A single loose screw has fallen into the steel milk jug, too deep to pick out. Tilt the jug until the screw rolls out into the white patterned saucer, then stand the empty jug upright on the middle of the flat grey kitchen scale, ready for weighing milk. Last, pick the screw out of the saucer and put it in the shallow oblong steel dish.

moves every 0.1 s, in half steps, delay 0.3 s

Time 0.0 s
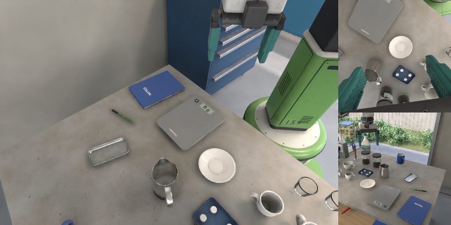C551 R534565337500600500600500490094e558522256

hold
R493514502496488502500
R479534506489468504500
R472550508485456505500
R469554508484452510500
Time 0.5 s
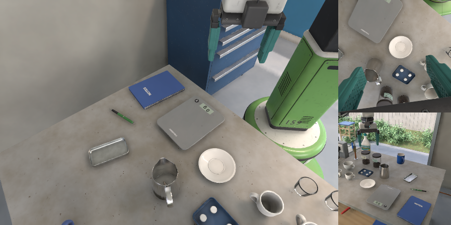C551 R534566337499600499600500493094e557522256

R470554503485452511500
R475550502484452512500
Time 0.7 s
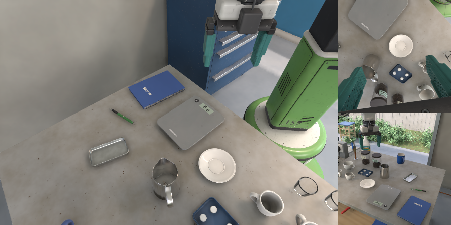C551 R531571338499600493600502509094e556521260

R476550497485452514500
R476552497486454517500
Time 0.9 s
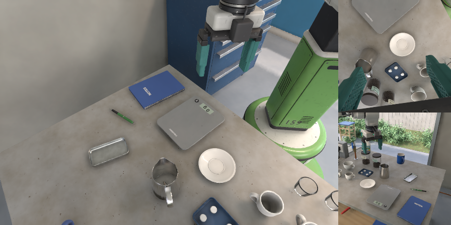C551 R527577338497599487596507527094e554521264

R476552495484454518500
R476550495486454519500
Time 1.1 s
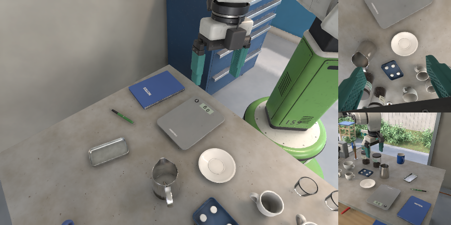C551 R525583338495598480589513543094e553521268

R477550493487456521500
R478548492487456524500
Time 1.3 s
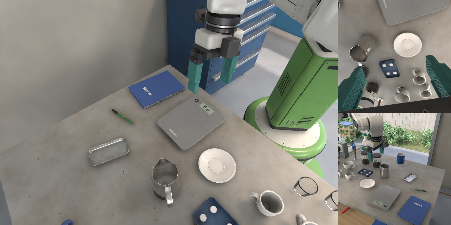C551 R523587338493597475582520553094e552521269

R478546489488456526500
R479544487488458526500
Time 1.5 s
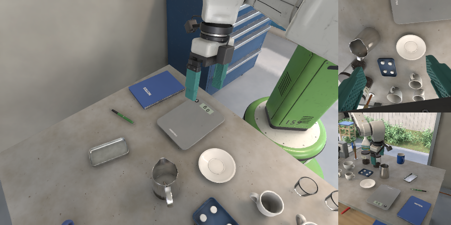C551 R519594337491594467567530568094e550523275

R479544484489460528500
R479542482489460531500
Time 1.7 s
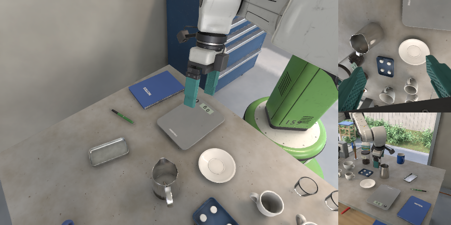C551 R517599336488591461552539576094e548524279

R480542480488460532500
R481540479490462533500
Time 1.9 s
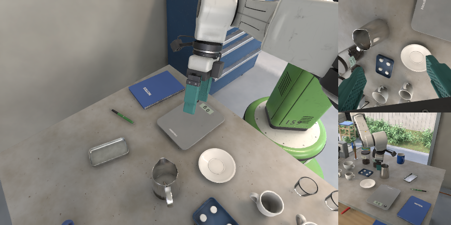C551 R515604334485588455536547581094e547526282

R483538480491464535500
R484536478493464536500
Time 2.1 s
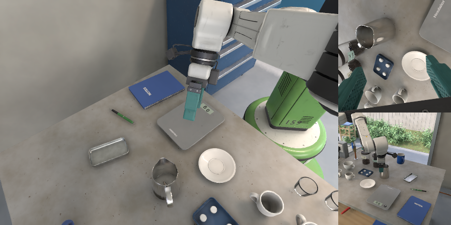C551 R513608332483584449517554583094e546529284

R483536480491466537500
R481536476493468539500
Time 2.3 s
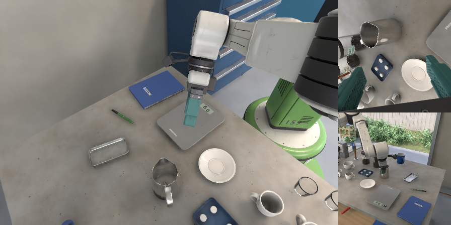C551 R511613330480580444499558582094e545532287

R481534476493470542500
R485530474493470542500
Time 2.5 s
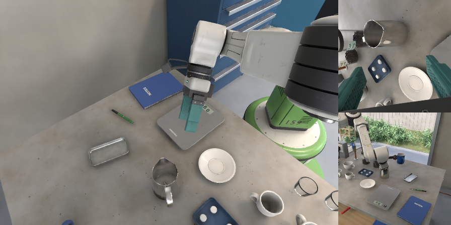C551 R509616327477575438480559579094e544535289

R485530474494472543500
R487530473496474544500
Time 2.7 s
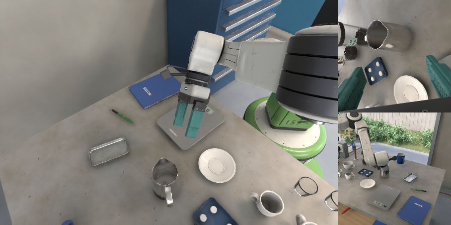C551 R507620325473570434463556574094e544538291

R487528473498476546500
R485526471498476546500
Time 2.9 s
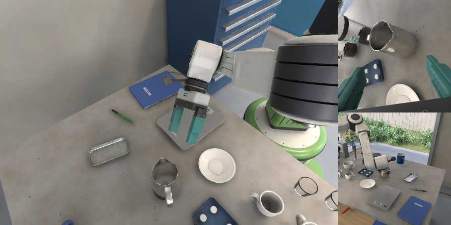C551 R505623322470564429447551568094e543542292

R485524471498478546500
R487524473499482547500
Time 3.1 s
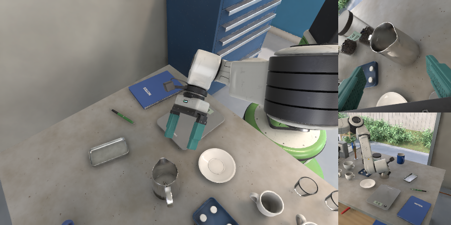C551 R504626319467558425433541562094e543546293

R488524474501484548500
R490522472499484550500
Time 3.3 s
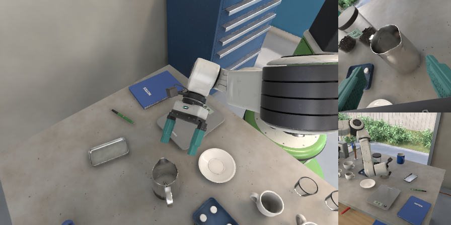C551 R502629316464551422422529555094e543550294

R491516479500488537500
R496506489501496517500
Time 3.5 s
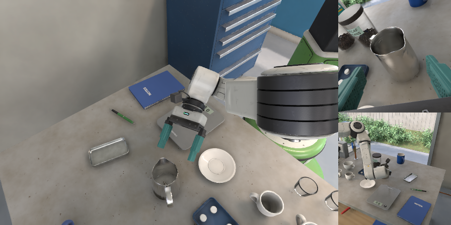C551 R501632313460544420415515550094e543554294

R500500497
hold
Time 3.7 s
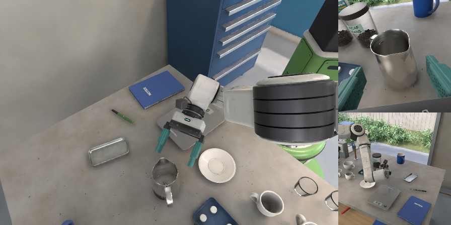C551 R500634310458538418411502546094e543558294

hold
R497504492
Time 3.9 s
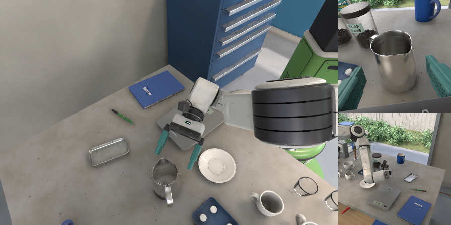C551 R500634310457538418411500546094e543558294

R488512477
R483518464
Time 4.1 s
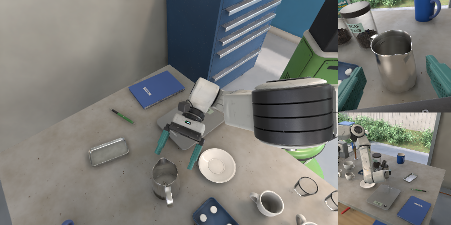C551 R500634310457538418411500546094e543558294

R480520462
R480520462
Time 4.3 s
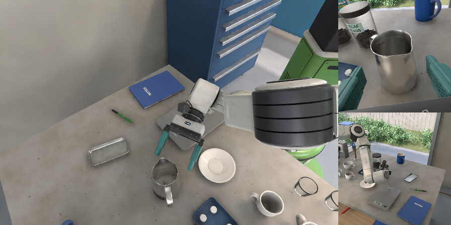C551 R499635309457538418411500546094e543558294

R482518463
R484516467
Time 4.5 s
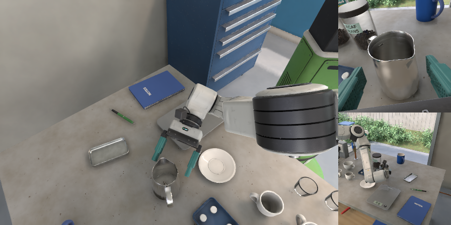C551 R497637304458538418411500546094e544559291

R485512471
R490508481e503512484
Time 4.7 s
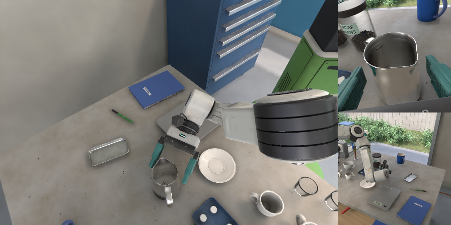C551 R495639300458538418411500546094e544560289

hold
hold
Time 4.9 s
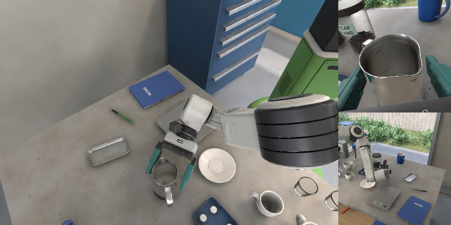C551 R493641297458538418411500546094e544561287

R500498500500502500460
R500500500500500500460
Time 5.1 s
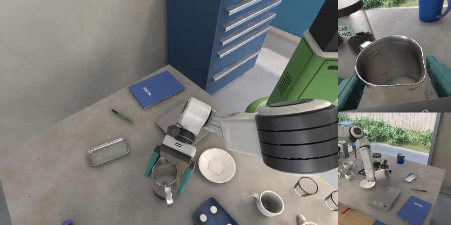C551 R493641295458538418411500546094e544562286

R500500500500500500460
hold
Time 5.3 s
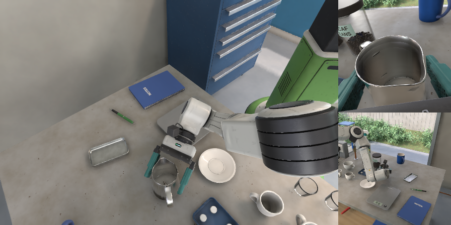C551 R492641296457538418411500546094e544562286

hold
R500500500500500500460
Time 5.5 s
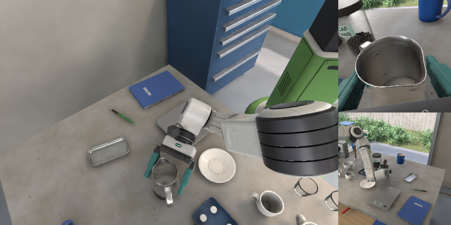C551 R492641296457538418411500546094e544562286

R500500500499500502460
R500500500500500500490
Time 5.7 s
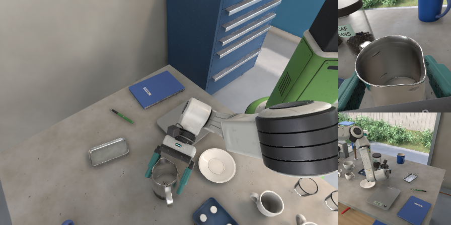C551 R492641296457538418411500546081e544562286

R500500500500500500490
R500486500500500500490
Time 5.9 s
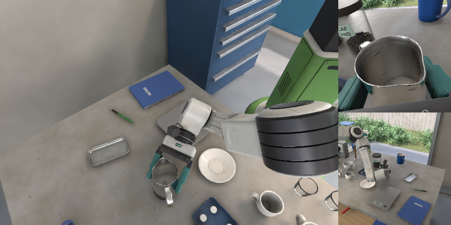C551 R492641296457537418411500546079e544562286

R500464500
R500438500
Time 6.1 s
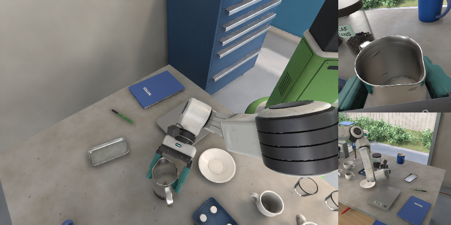C551 R492641296457538418411500546079e544562286

R503420500
R503434500
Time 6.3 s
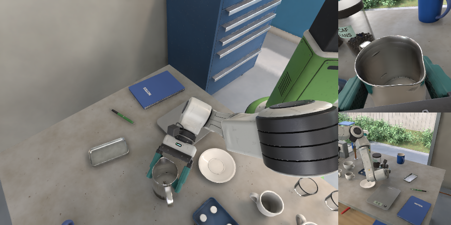C551 R493640296457538418411500546079e544562286

R503468500
hold
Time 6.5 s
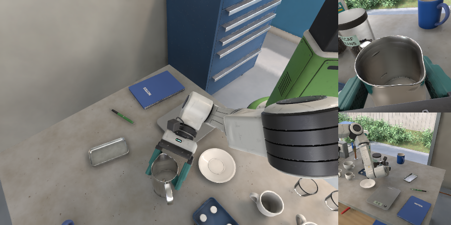C551 R493630296457538418412500547079e544554282

hold
R502498504501498498500
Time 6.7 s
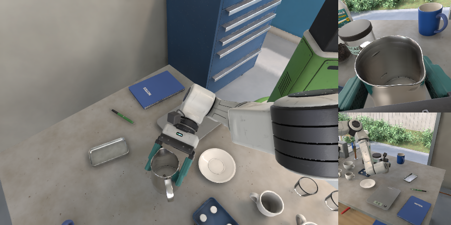C551 R493626295457538418411500546079e544551281

R525496519507492482500
R552494535515486468500
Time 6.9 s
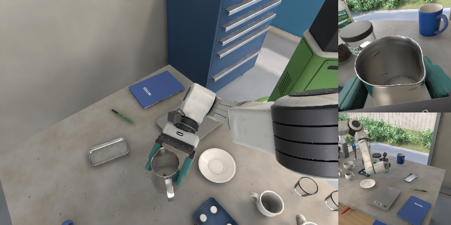C551 R493626295457538418411500546079e544551281

R564496542520482462500e499476504
R567498545523480462500e498460514
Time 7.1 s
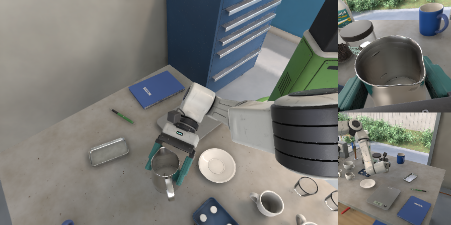C551 R495626297461541418410504544079e544551281

R570500548526480461500e498454517
R573504547530480462500e501460508
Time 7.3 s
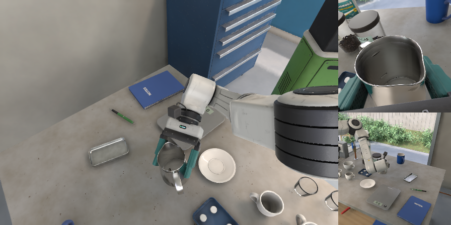C551 R502626301473552419409513539079e544549281

R574508546531478464500e502468504
R574508549530478465500e503480497
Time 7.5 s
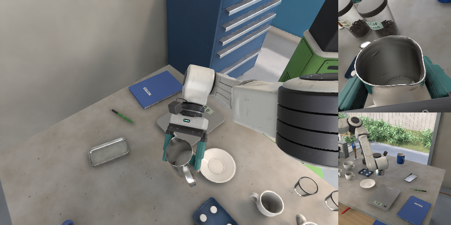C551 R509626306486562423409522534079e544544283

R574510551532480467500e503498484
R574512549533480468500
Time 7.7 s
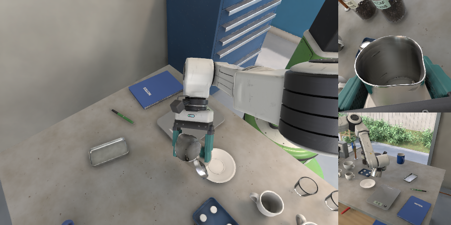C551 R517627311500571430410531531079e544541284

R574516549535478469500
R574518549536478471500
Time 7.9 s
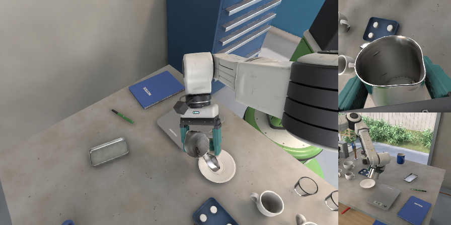C551 R523627315511576436411536528079e544540284

R571522549538480472500
R566526546539480473500
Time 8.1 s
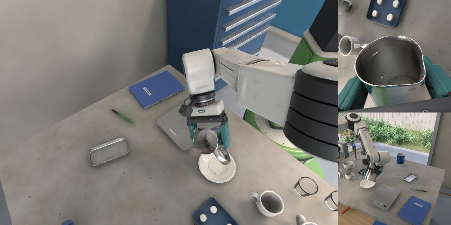C551 R532629321527582450414544527079e545543279

R551530536539484473500
R536532523541488474500
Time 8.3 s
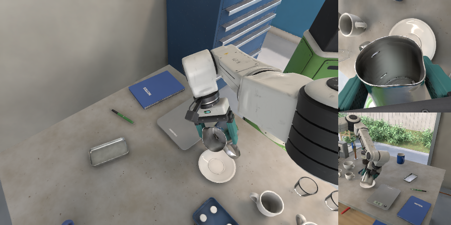C551 R540632327539585464417549527079e546546275

R522534508541492474500
R508532497539496476500
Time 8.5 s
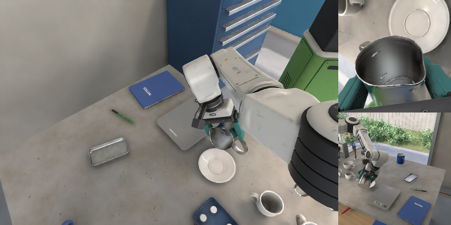C551 R546635331548585478420553529079e547552270

R498524493537498479500
R495514490534498482500
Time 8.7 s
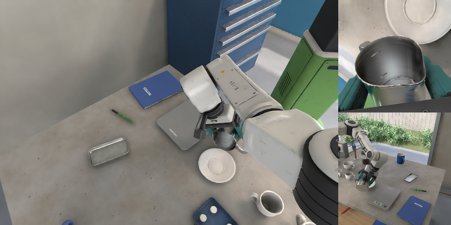C551 R548639332557582492425556535079e550559264

R497506492529498485500
R498500493525500487500
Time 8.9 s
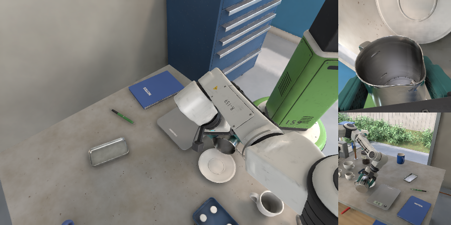C551 R548642331563577504429556542079e552565260

R498498493520502489500
R497498495518500489500
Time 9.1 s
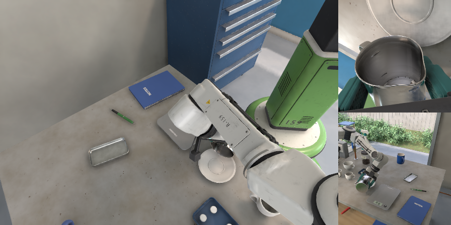C551 R547642330567573513432555548079e555569257

R497498497516500490500
R500498497515500492500
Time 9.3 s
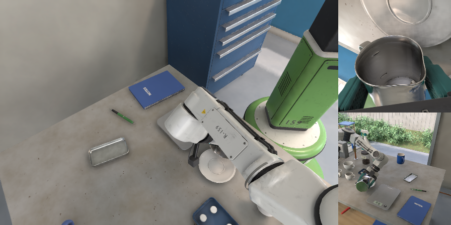C551 R547642329570569517434554552079e556571257

R500496497514500491500
R498494496514500491500
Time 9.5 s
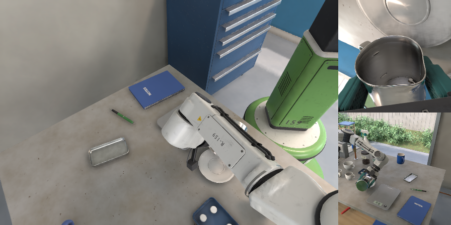C551 R547642329573566521436553555079e557573256

R495494496515500492500
R498496496515500492500
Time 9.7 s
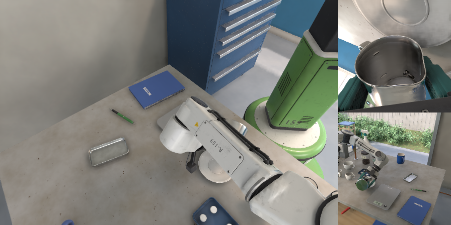C551 R547642329575561525438552559079e558576255

R498496496514500491500
R497494495512500492500
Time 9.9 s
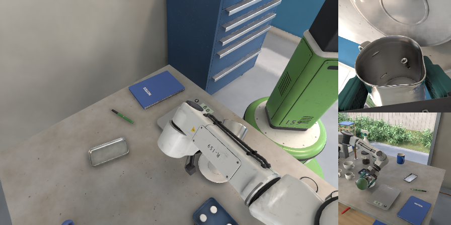C551 R547642328576558528439551561079e558576255

R498494496514500493500
R498494496515500492500
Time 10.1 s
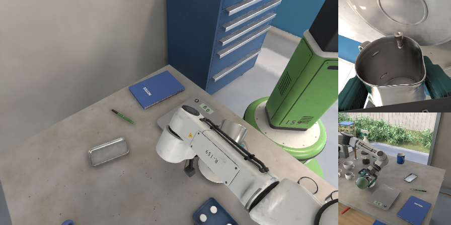C551 R546641328579553531441549564079e559579255

R497496495515500492500
R497496495515500492500
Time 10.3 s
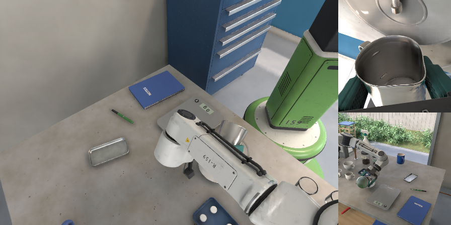C551 R546641327580550534442548566079e560581255

R498496493514500491500
R498496493512500492500
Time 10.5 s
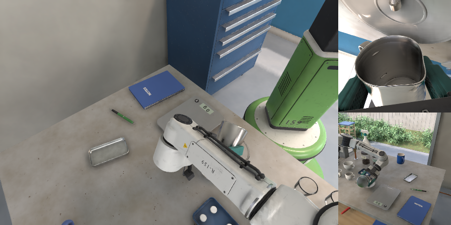C551 R546640327581546536443546568079e560581255

hold
R500498500504500498500
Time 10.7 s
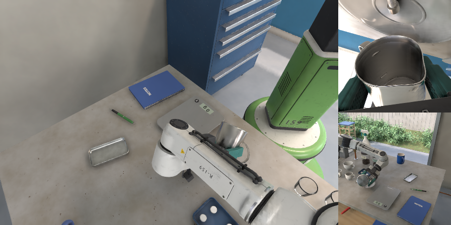C551 R546640326582542538445544571079e561583256

hold
R500500500500500500500
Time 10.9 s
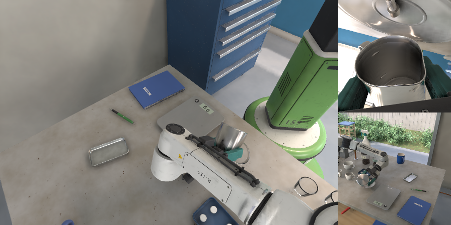C551 R545640325583538540446543573079e561585256

R500498500496500502500
R503494508481500510500
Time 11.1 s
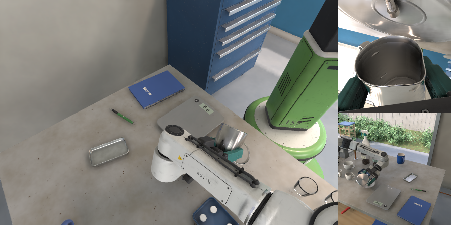C551 R545640325584537540446542573079e561585256

R507490514465500519500
R508488518456500526500e482444490
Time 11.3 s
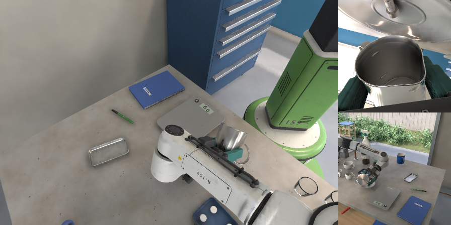C551 R545640325583538540446543572079e561585256

R507488519456500526500
R507486522456502526500
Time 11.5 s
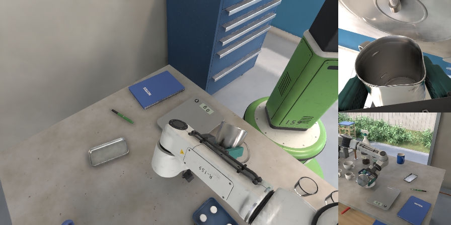C551 R546639326582545536444546569079e561583255

R503484521456504526500
R494482522456506526500
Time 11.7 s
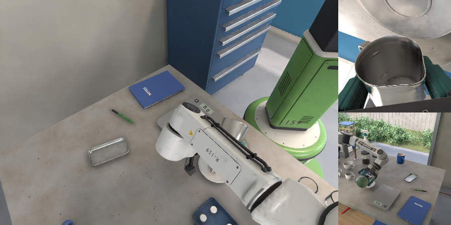C551 R547638329575561525438552558079e558574254

R486480522459510526500
R476480522461516527500
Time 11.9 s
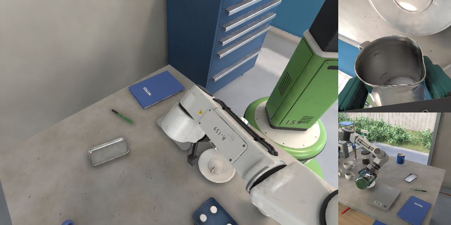C551 R547637331569571513433555550079e554566257

R466480518461520527500
R463482518462520528500
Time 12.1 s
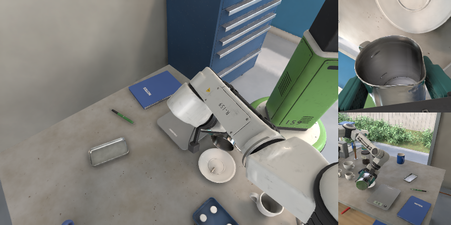C551 R546635333562579499430556544079e550559264

R462486520464520529500
R462488520465520531500
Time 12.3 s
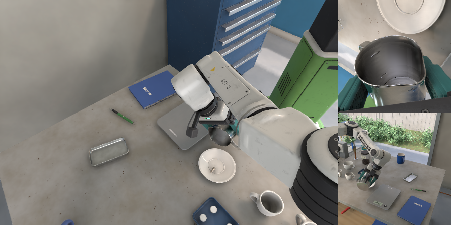C551 R543633335553583483427555541079e546553273

R460486521467520532500
R459486523467520535500
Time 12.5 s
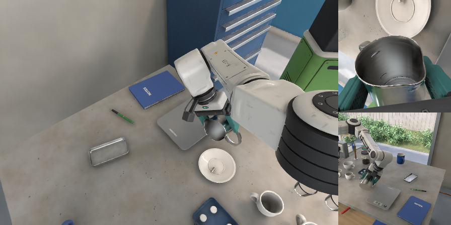C551 R539631337542585468424552539079e544548282

R458488524467522535500
R461490524469522536500
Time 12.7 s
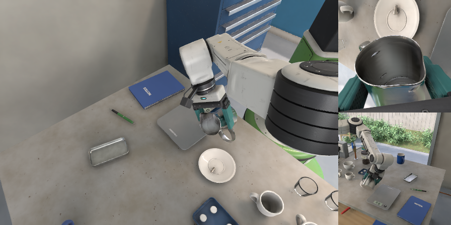C551 R534630340529584455421548538079e543545292

R462490523471520536500
R462492523473520537500
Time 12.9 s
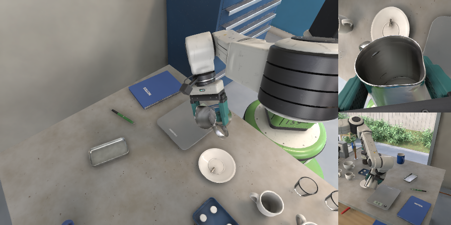C551 R530629342514581443418542539079e543543301

R462496525473520540500
R464498527475522541500
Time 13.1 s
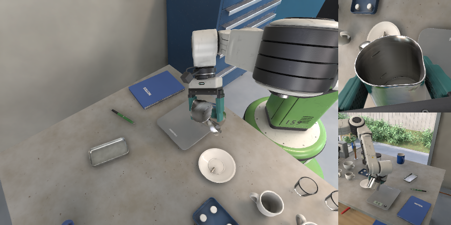C551 R526628345499575434416535541079e544542310

R466500526477522541500
R468504525479520540500
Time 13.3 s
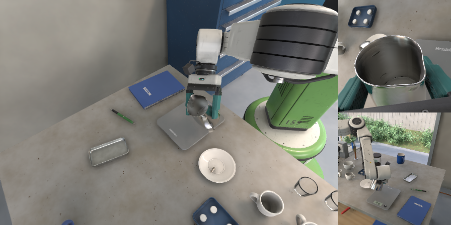C551 R522627347484567428414527544079e545543318

R468510522481518537500
R474516517485516532500
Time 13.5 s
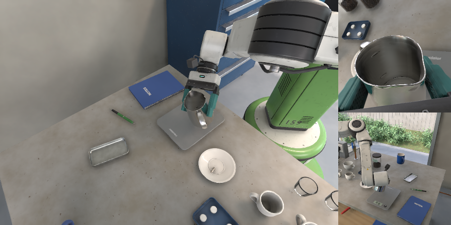C551 R519627350472560425415520548079e546543322

R481520515489512525500
R491514508494506513500
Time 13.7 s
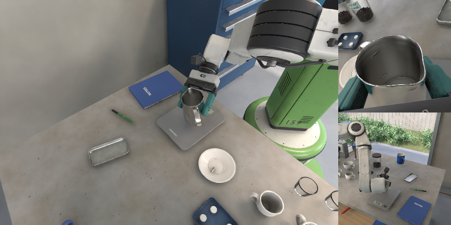C551 R514628353456546423416509554079e549547331

hold
R500500500
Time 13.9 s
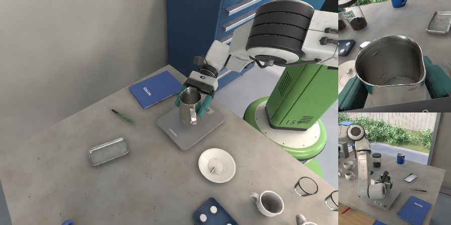C551 R512630355448538424418503557079e550551335

hold
R500502500
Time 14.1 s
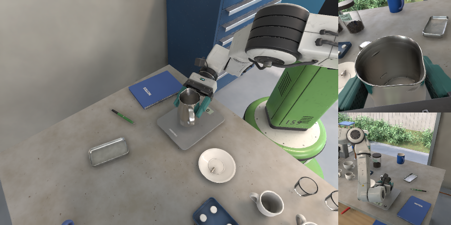C551 R512631355447537424419503558079e550552336

R501514498
R503528500
R503530500
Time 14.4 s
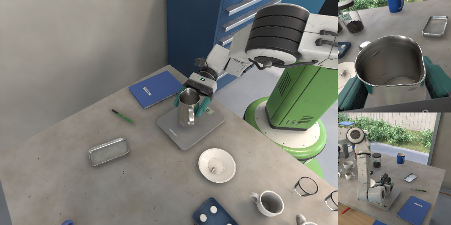C551 R512631355447537424419503558079e550552336

R500522500502500501515
R500512497
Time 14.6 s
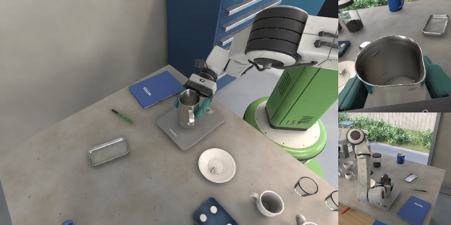C551 R512634355447537424419503558079e551555336

hold
hold
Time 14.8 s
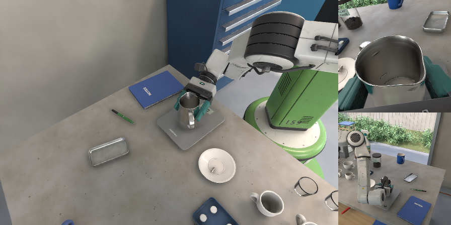C551 R512637355447537424419502558079e551557337

hold
hold
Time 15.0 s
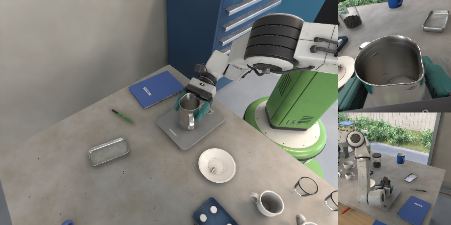C551 R512637355447537424419502558089e551557337

hold
hold
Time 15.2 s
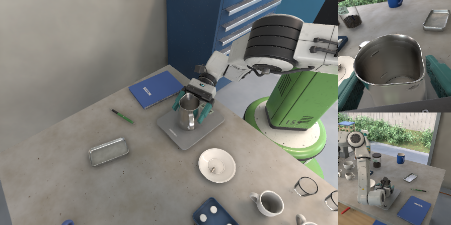C551 R512637355447537424419502558094e551557337

R516488524
R535476549
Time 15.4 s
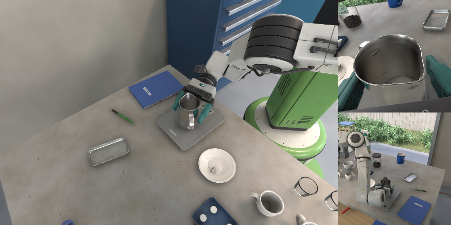C551 R512637355447537424419502558094e551557337

R546468566
R546466566501502498500
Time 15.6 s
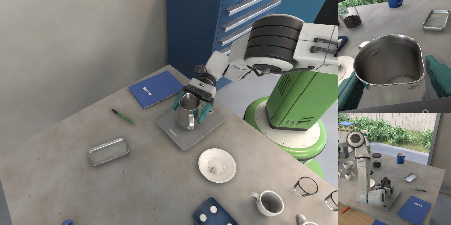C551 R513637356447537424419502558094e552557338

R539474553509508489500
R529482531519516482460
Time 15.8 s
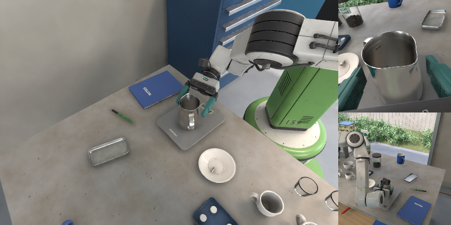C551 R518633363447537424419502558094e554556342

R524480515524518476460
R524472513525520471460
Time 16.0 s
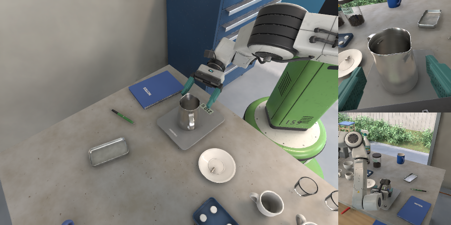C551 R522631368446539425420502559094e555555344

R522460506528522468460
R521450494530522465460
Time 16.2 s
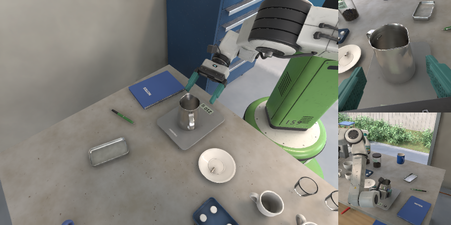C551 R525628371445552434425504566092e552548340

R518440476530520462460
R515434458528518461460
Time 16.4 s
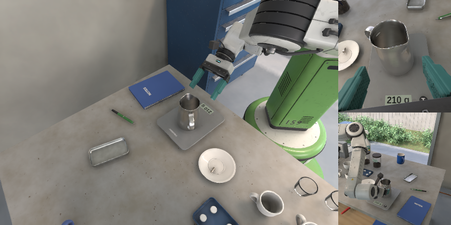C551 R527624372446564445431505572074e549541332

R511432433528516461464
R508436412527512460500
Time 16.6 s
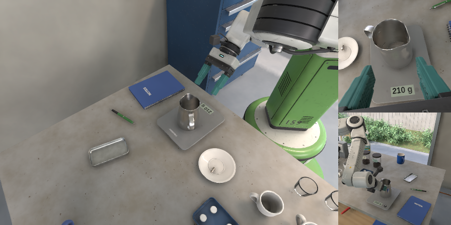C551 R530618370452576456438506578056e546534320

R504450395524508463500
R503470386523504467500e538474329
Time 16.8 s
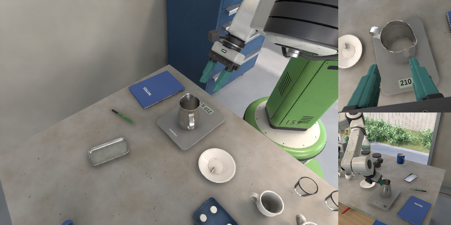C551 R531611364461586468444506583038e545527304

R505496382519498472500e544496342
R505518382518494476500e550518358
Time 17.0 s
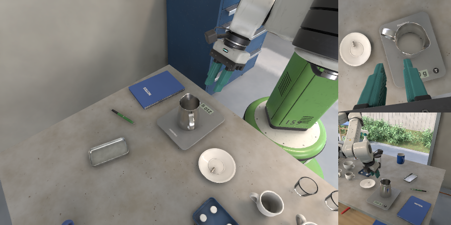C551 R531605353472593477448505585020e547522285

R505544390516492479500
R506568402516492482500
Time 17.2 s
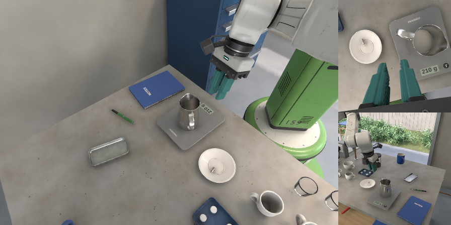C551 R532604341482597484448504585020e552521268

R509588420513490485500
R511598435512488489500
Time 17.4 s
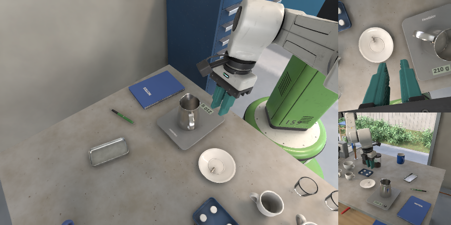C551 R532608329490599490446503584020e557525254

R510592461508490494500
R507576480505492497500
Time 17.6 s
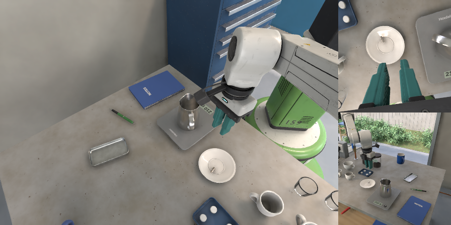C551 R533617320496600495443502582020e562532245

R504544493
R501516496
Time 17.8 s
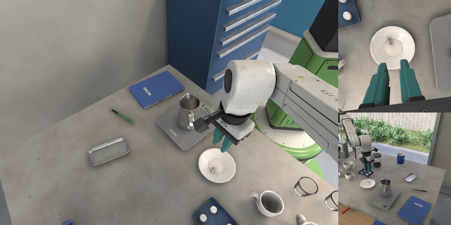C551 R534628315499600499440500580020e564540240

R500500500500500500500
hold
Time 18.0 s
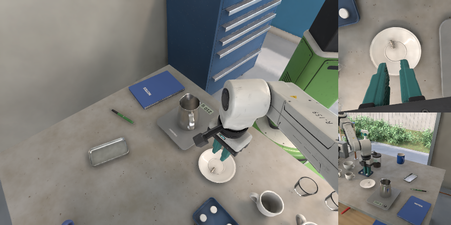C551 R535633314500600500439500579020e564544239

hold
hold
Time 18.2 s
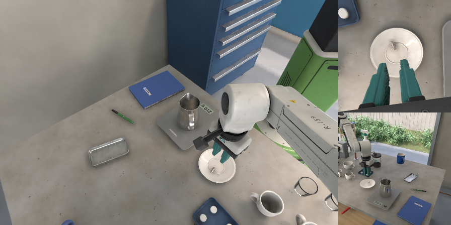C551 R535634314500600500439500579020e564544239

hold
R500532503
R500562503
R500572503
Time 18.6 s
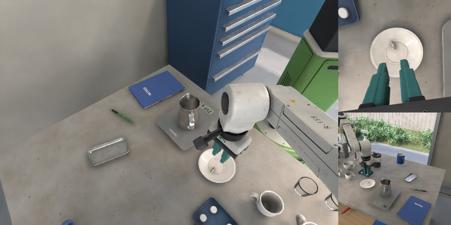C551 R535633314500600500439500579020e564544239

R500564500e494542510
R498554499e496532507
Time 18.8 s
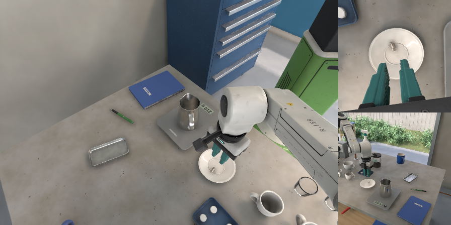C551 R535640314500600500439500579020e563549240

R498542499
R500530500
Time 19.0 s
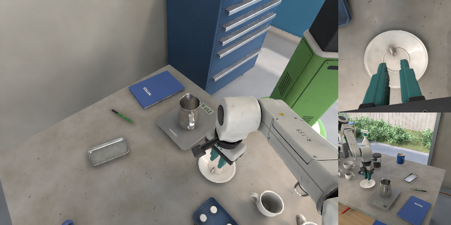C551 R535645314500600500439500579020e563552240

R500520500
R499510502
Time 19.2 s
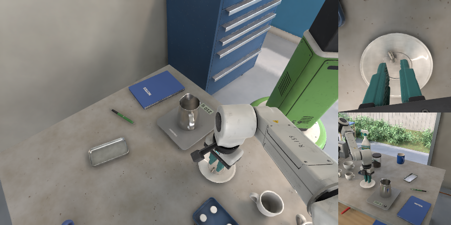C551 R535652314500600500439500579020e563557241

hold
hold
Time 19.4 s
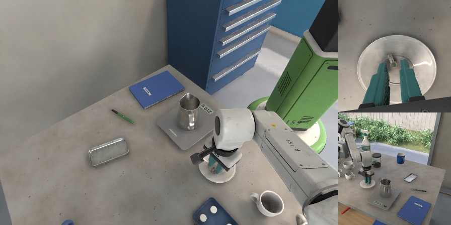C551 R535654314500600500439500579020e563559242

R500500500500500500480
hold
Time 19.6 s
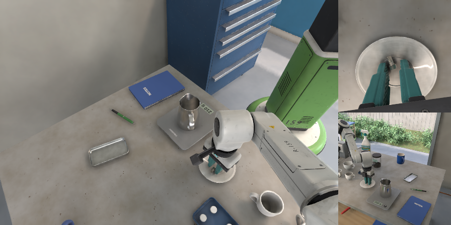C551 R534655314500600500439500579020e563559242

hold
hold
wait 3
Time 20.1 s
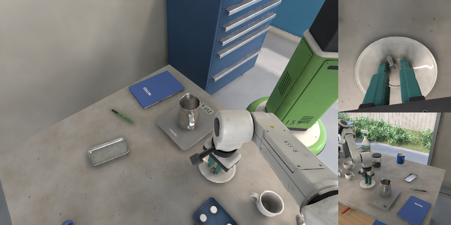C551 R534655314500600500439500579016e563559242

hold
R500496500
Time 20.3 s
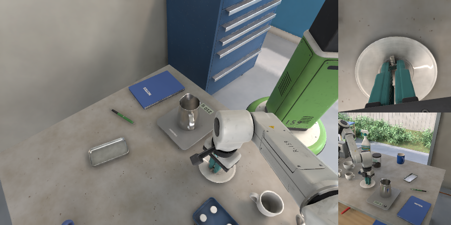C551 R534655314500600500439500579009e563559242

R501482498
R501466498
R500448500
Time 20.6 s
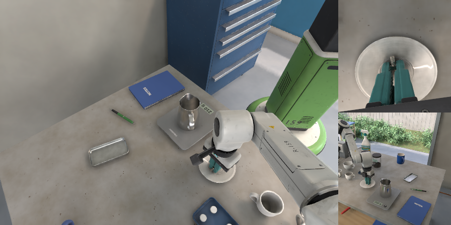C551 R535655314500600500439500579009e563559242

R499442502
R500460503
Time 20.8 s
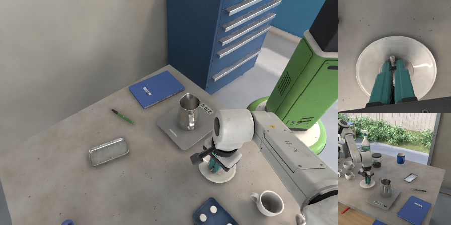C551 R535652314500600500439500579009e563557241

hold
R500498500
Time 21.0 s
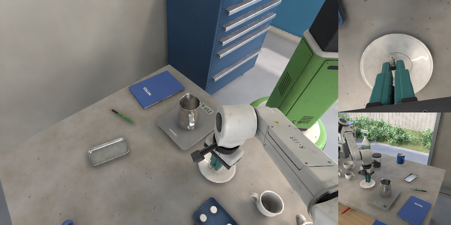C551 R535647314500600500439500579009e563553240

hold
hold
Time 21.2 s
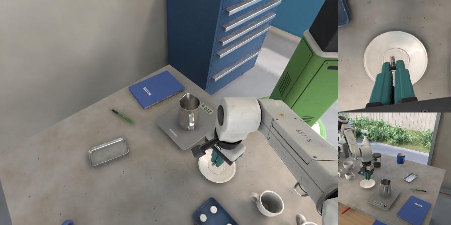C551 R535643314500600500439500579009e563552240

hold
R471486506500488506500e492490509
R439470513502474513500
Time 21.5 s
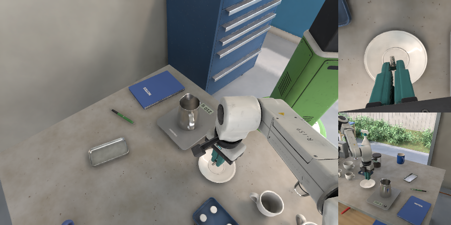C551 R535643314500600500439500579009e563551240

R407458515506466518500
R388454514507462522500
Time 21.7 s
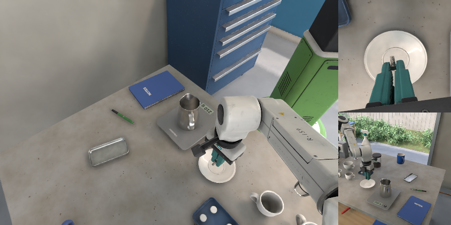C551 R532642315498600500436499577009e563551241

R376454517507460522500
R374456520510462522500e474500533
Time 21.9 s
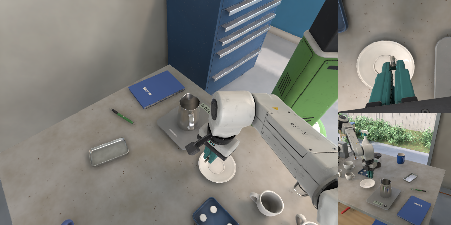C551 R523638316492600501427493568009e561550242

R373462522511462520500e470502540
R371468523513464519500e472508547
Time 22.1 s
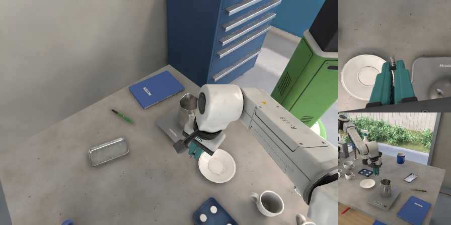C551 R510633318484599502419486557009e559550245

R370480525514464517500
R370488525515464519500
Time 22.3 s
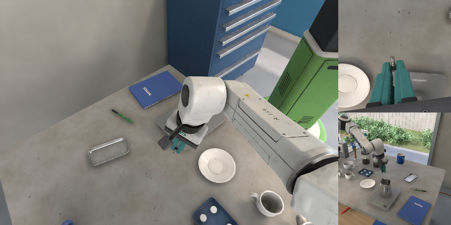C551 R496629320477597503413478544009e557550249

R370500528515464519500
R373510530517462520500
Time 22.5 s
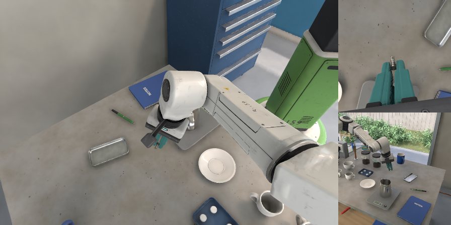C551 R483626323471595505410471531009e553551255

R386540528518462519500
R404566522520464517500
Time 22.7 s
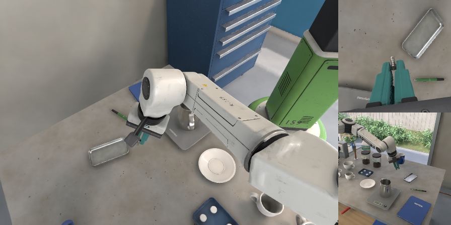C551 R469626326464593506408464517009e550555263

R436580513517472514500e492562564
R468578507511482509500
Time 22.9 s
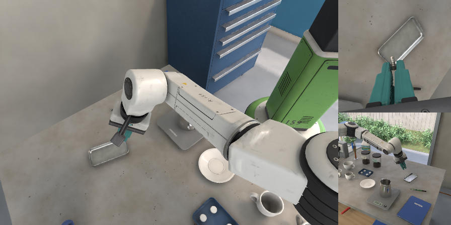C551 R456629329458590507409458501009e547561272

R489566501
R500556500
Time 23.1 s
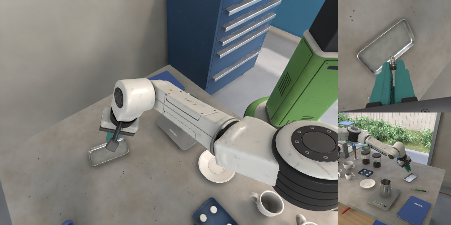C551 R449638330453588507412454488009e547568280

R503542500
R502530501502500501514
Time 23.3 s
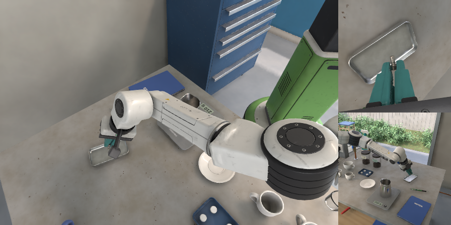C551 R447645330451587508413453484009e547572283

R502516501500500500512
R500506500
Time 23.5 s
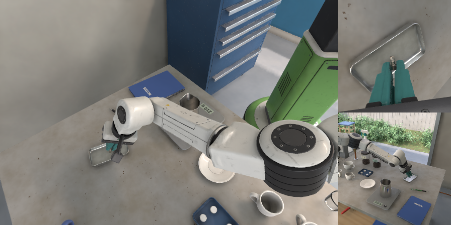C551 R447650330451587507413453484009e548575284

hold
hold
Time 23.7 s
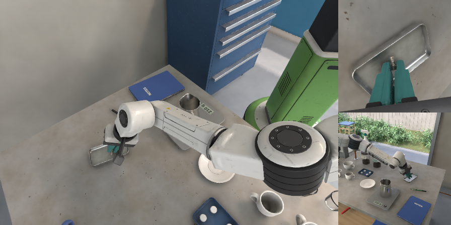C551 R448652330451587508413453484009e548577285

hold
hold
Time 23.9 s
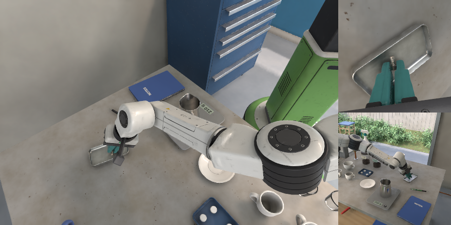C551 R447652330451587507413453484014e548577285

hold
R504474501
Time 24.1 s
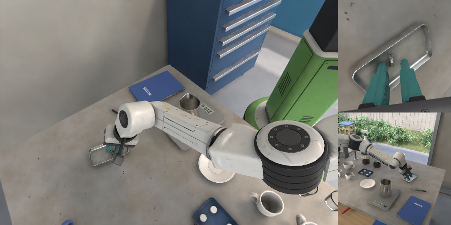C551 R448652330451587507413453484021e548577285

R509448502502500501531
R514424499
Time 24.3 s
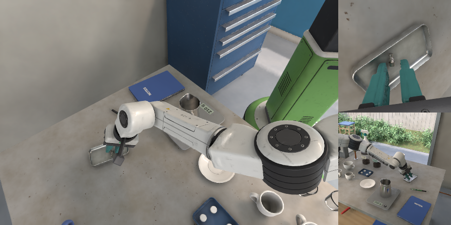C551 R448652330451587507413453484021e548577285

R521414497
R524402494e497438452
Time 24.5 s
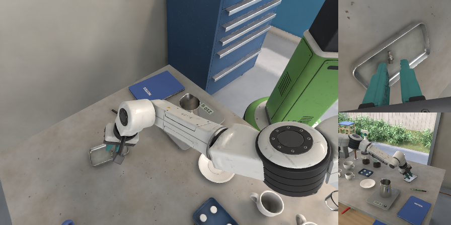C551 R448647331451587508414452484021e548574282

R524406494
R517440496
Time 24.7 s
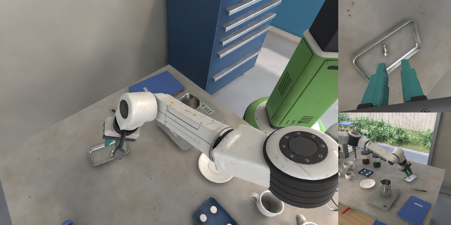C551 R451638330450586508414452484032e548570276

hold
R502498501
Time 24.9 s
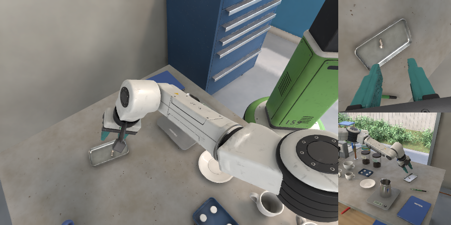C551 R453628330450586508414452484050e548563271

hold
hold
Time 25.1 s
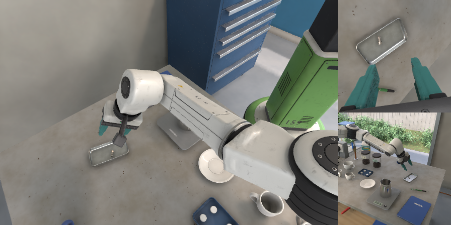C551 R454625330450586508414452484052e548561270

R500500500
hold
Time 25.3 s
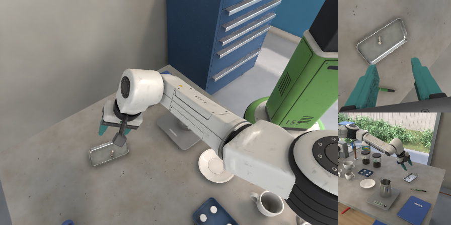C551 R454625330451587508414452484052e548561270

hold
hold
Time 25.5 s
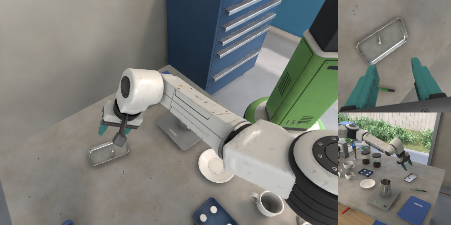C551 R454625330451587508414452484052e548561270

hold
hold
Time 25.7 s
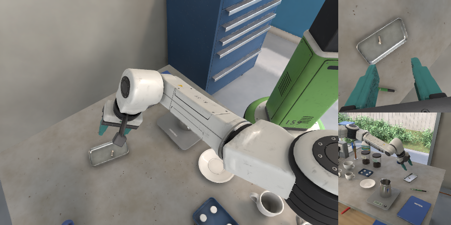C551 R454625330451587508414452484052e548561270

hold
hold
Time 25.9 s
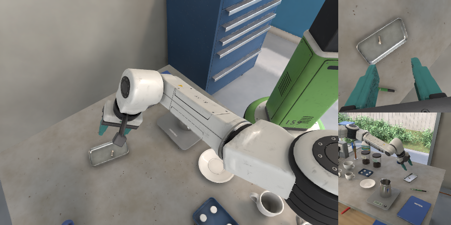C551 R454625330451587508414452484052e548561270

done
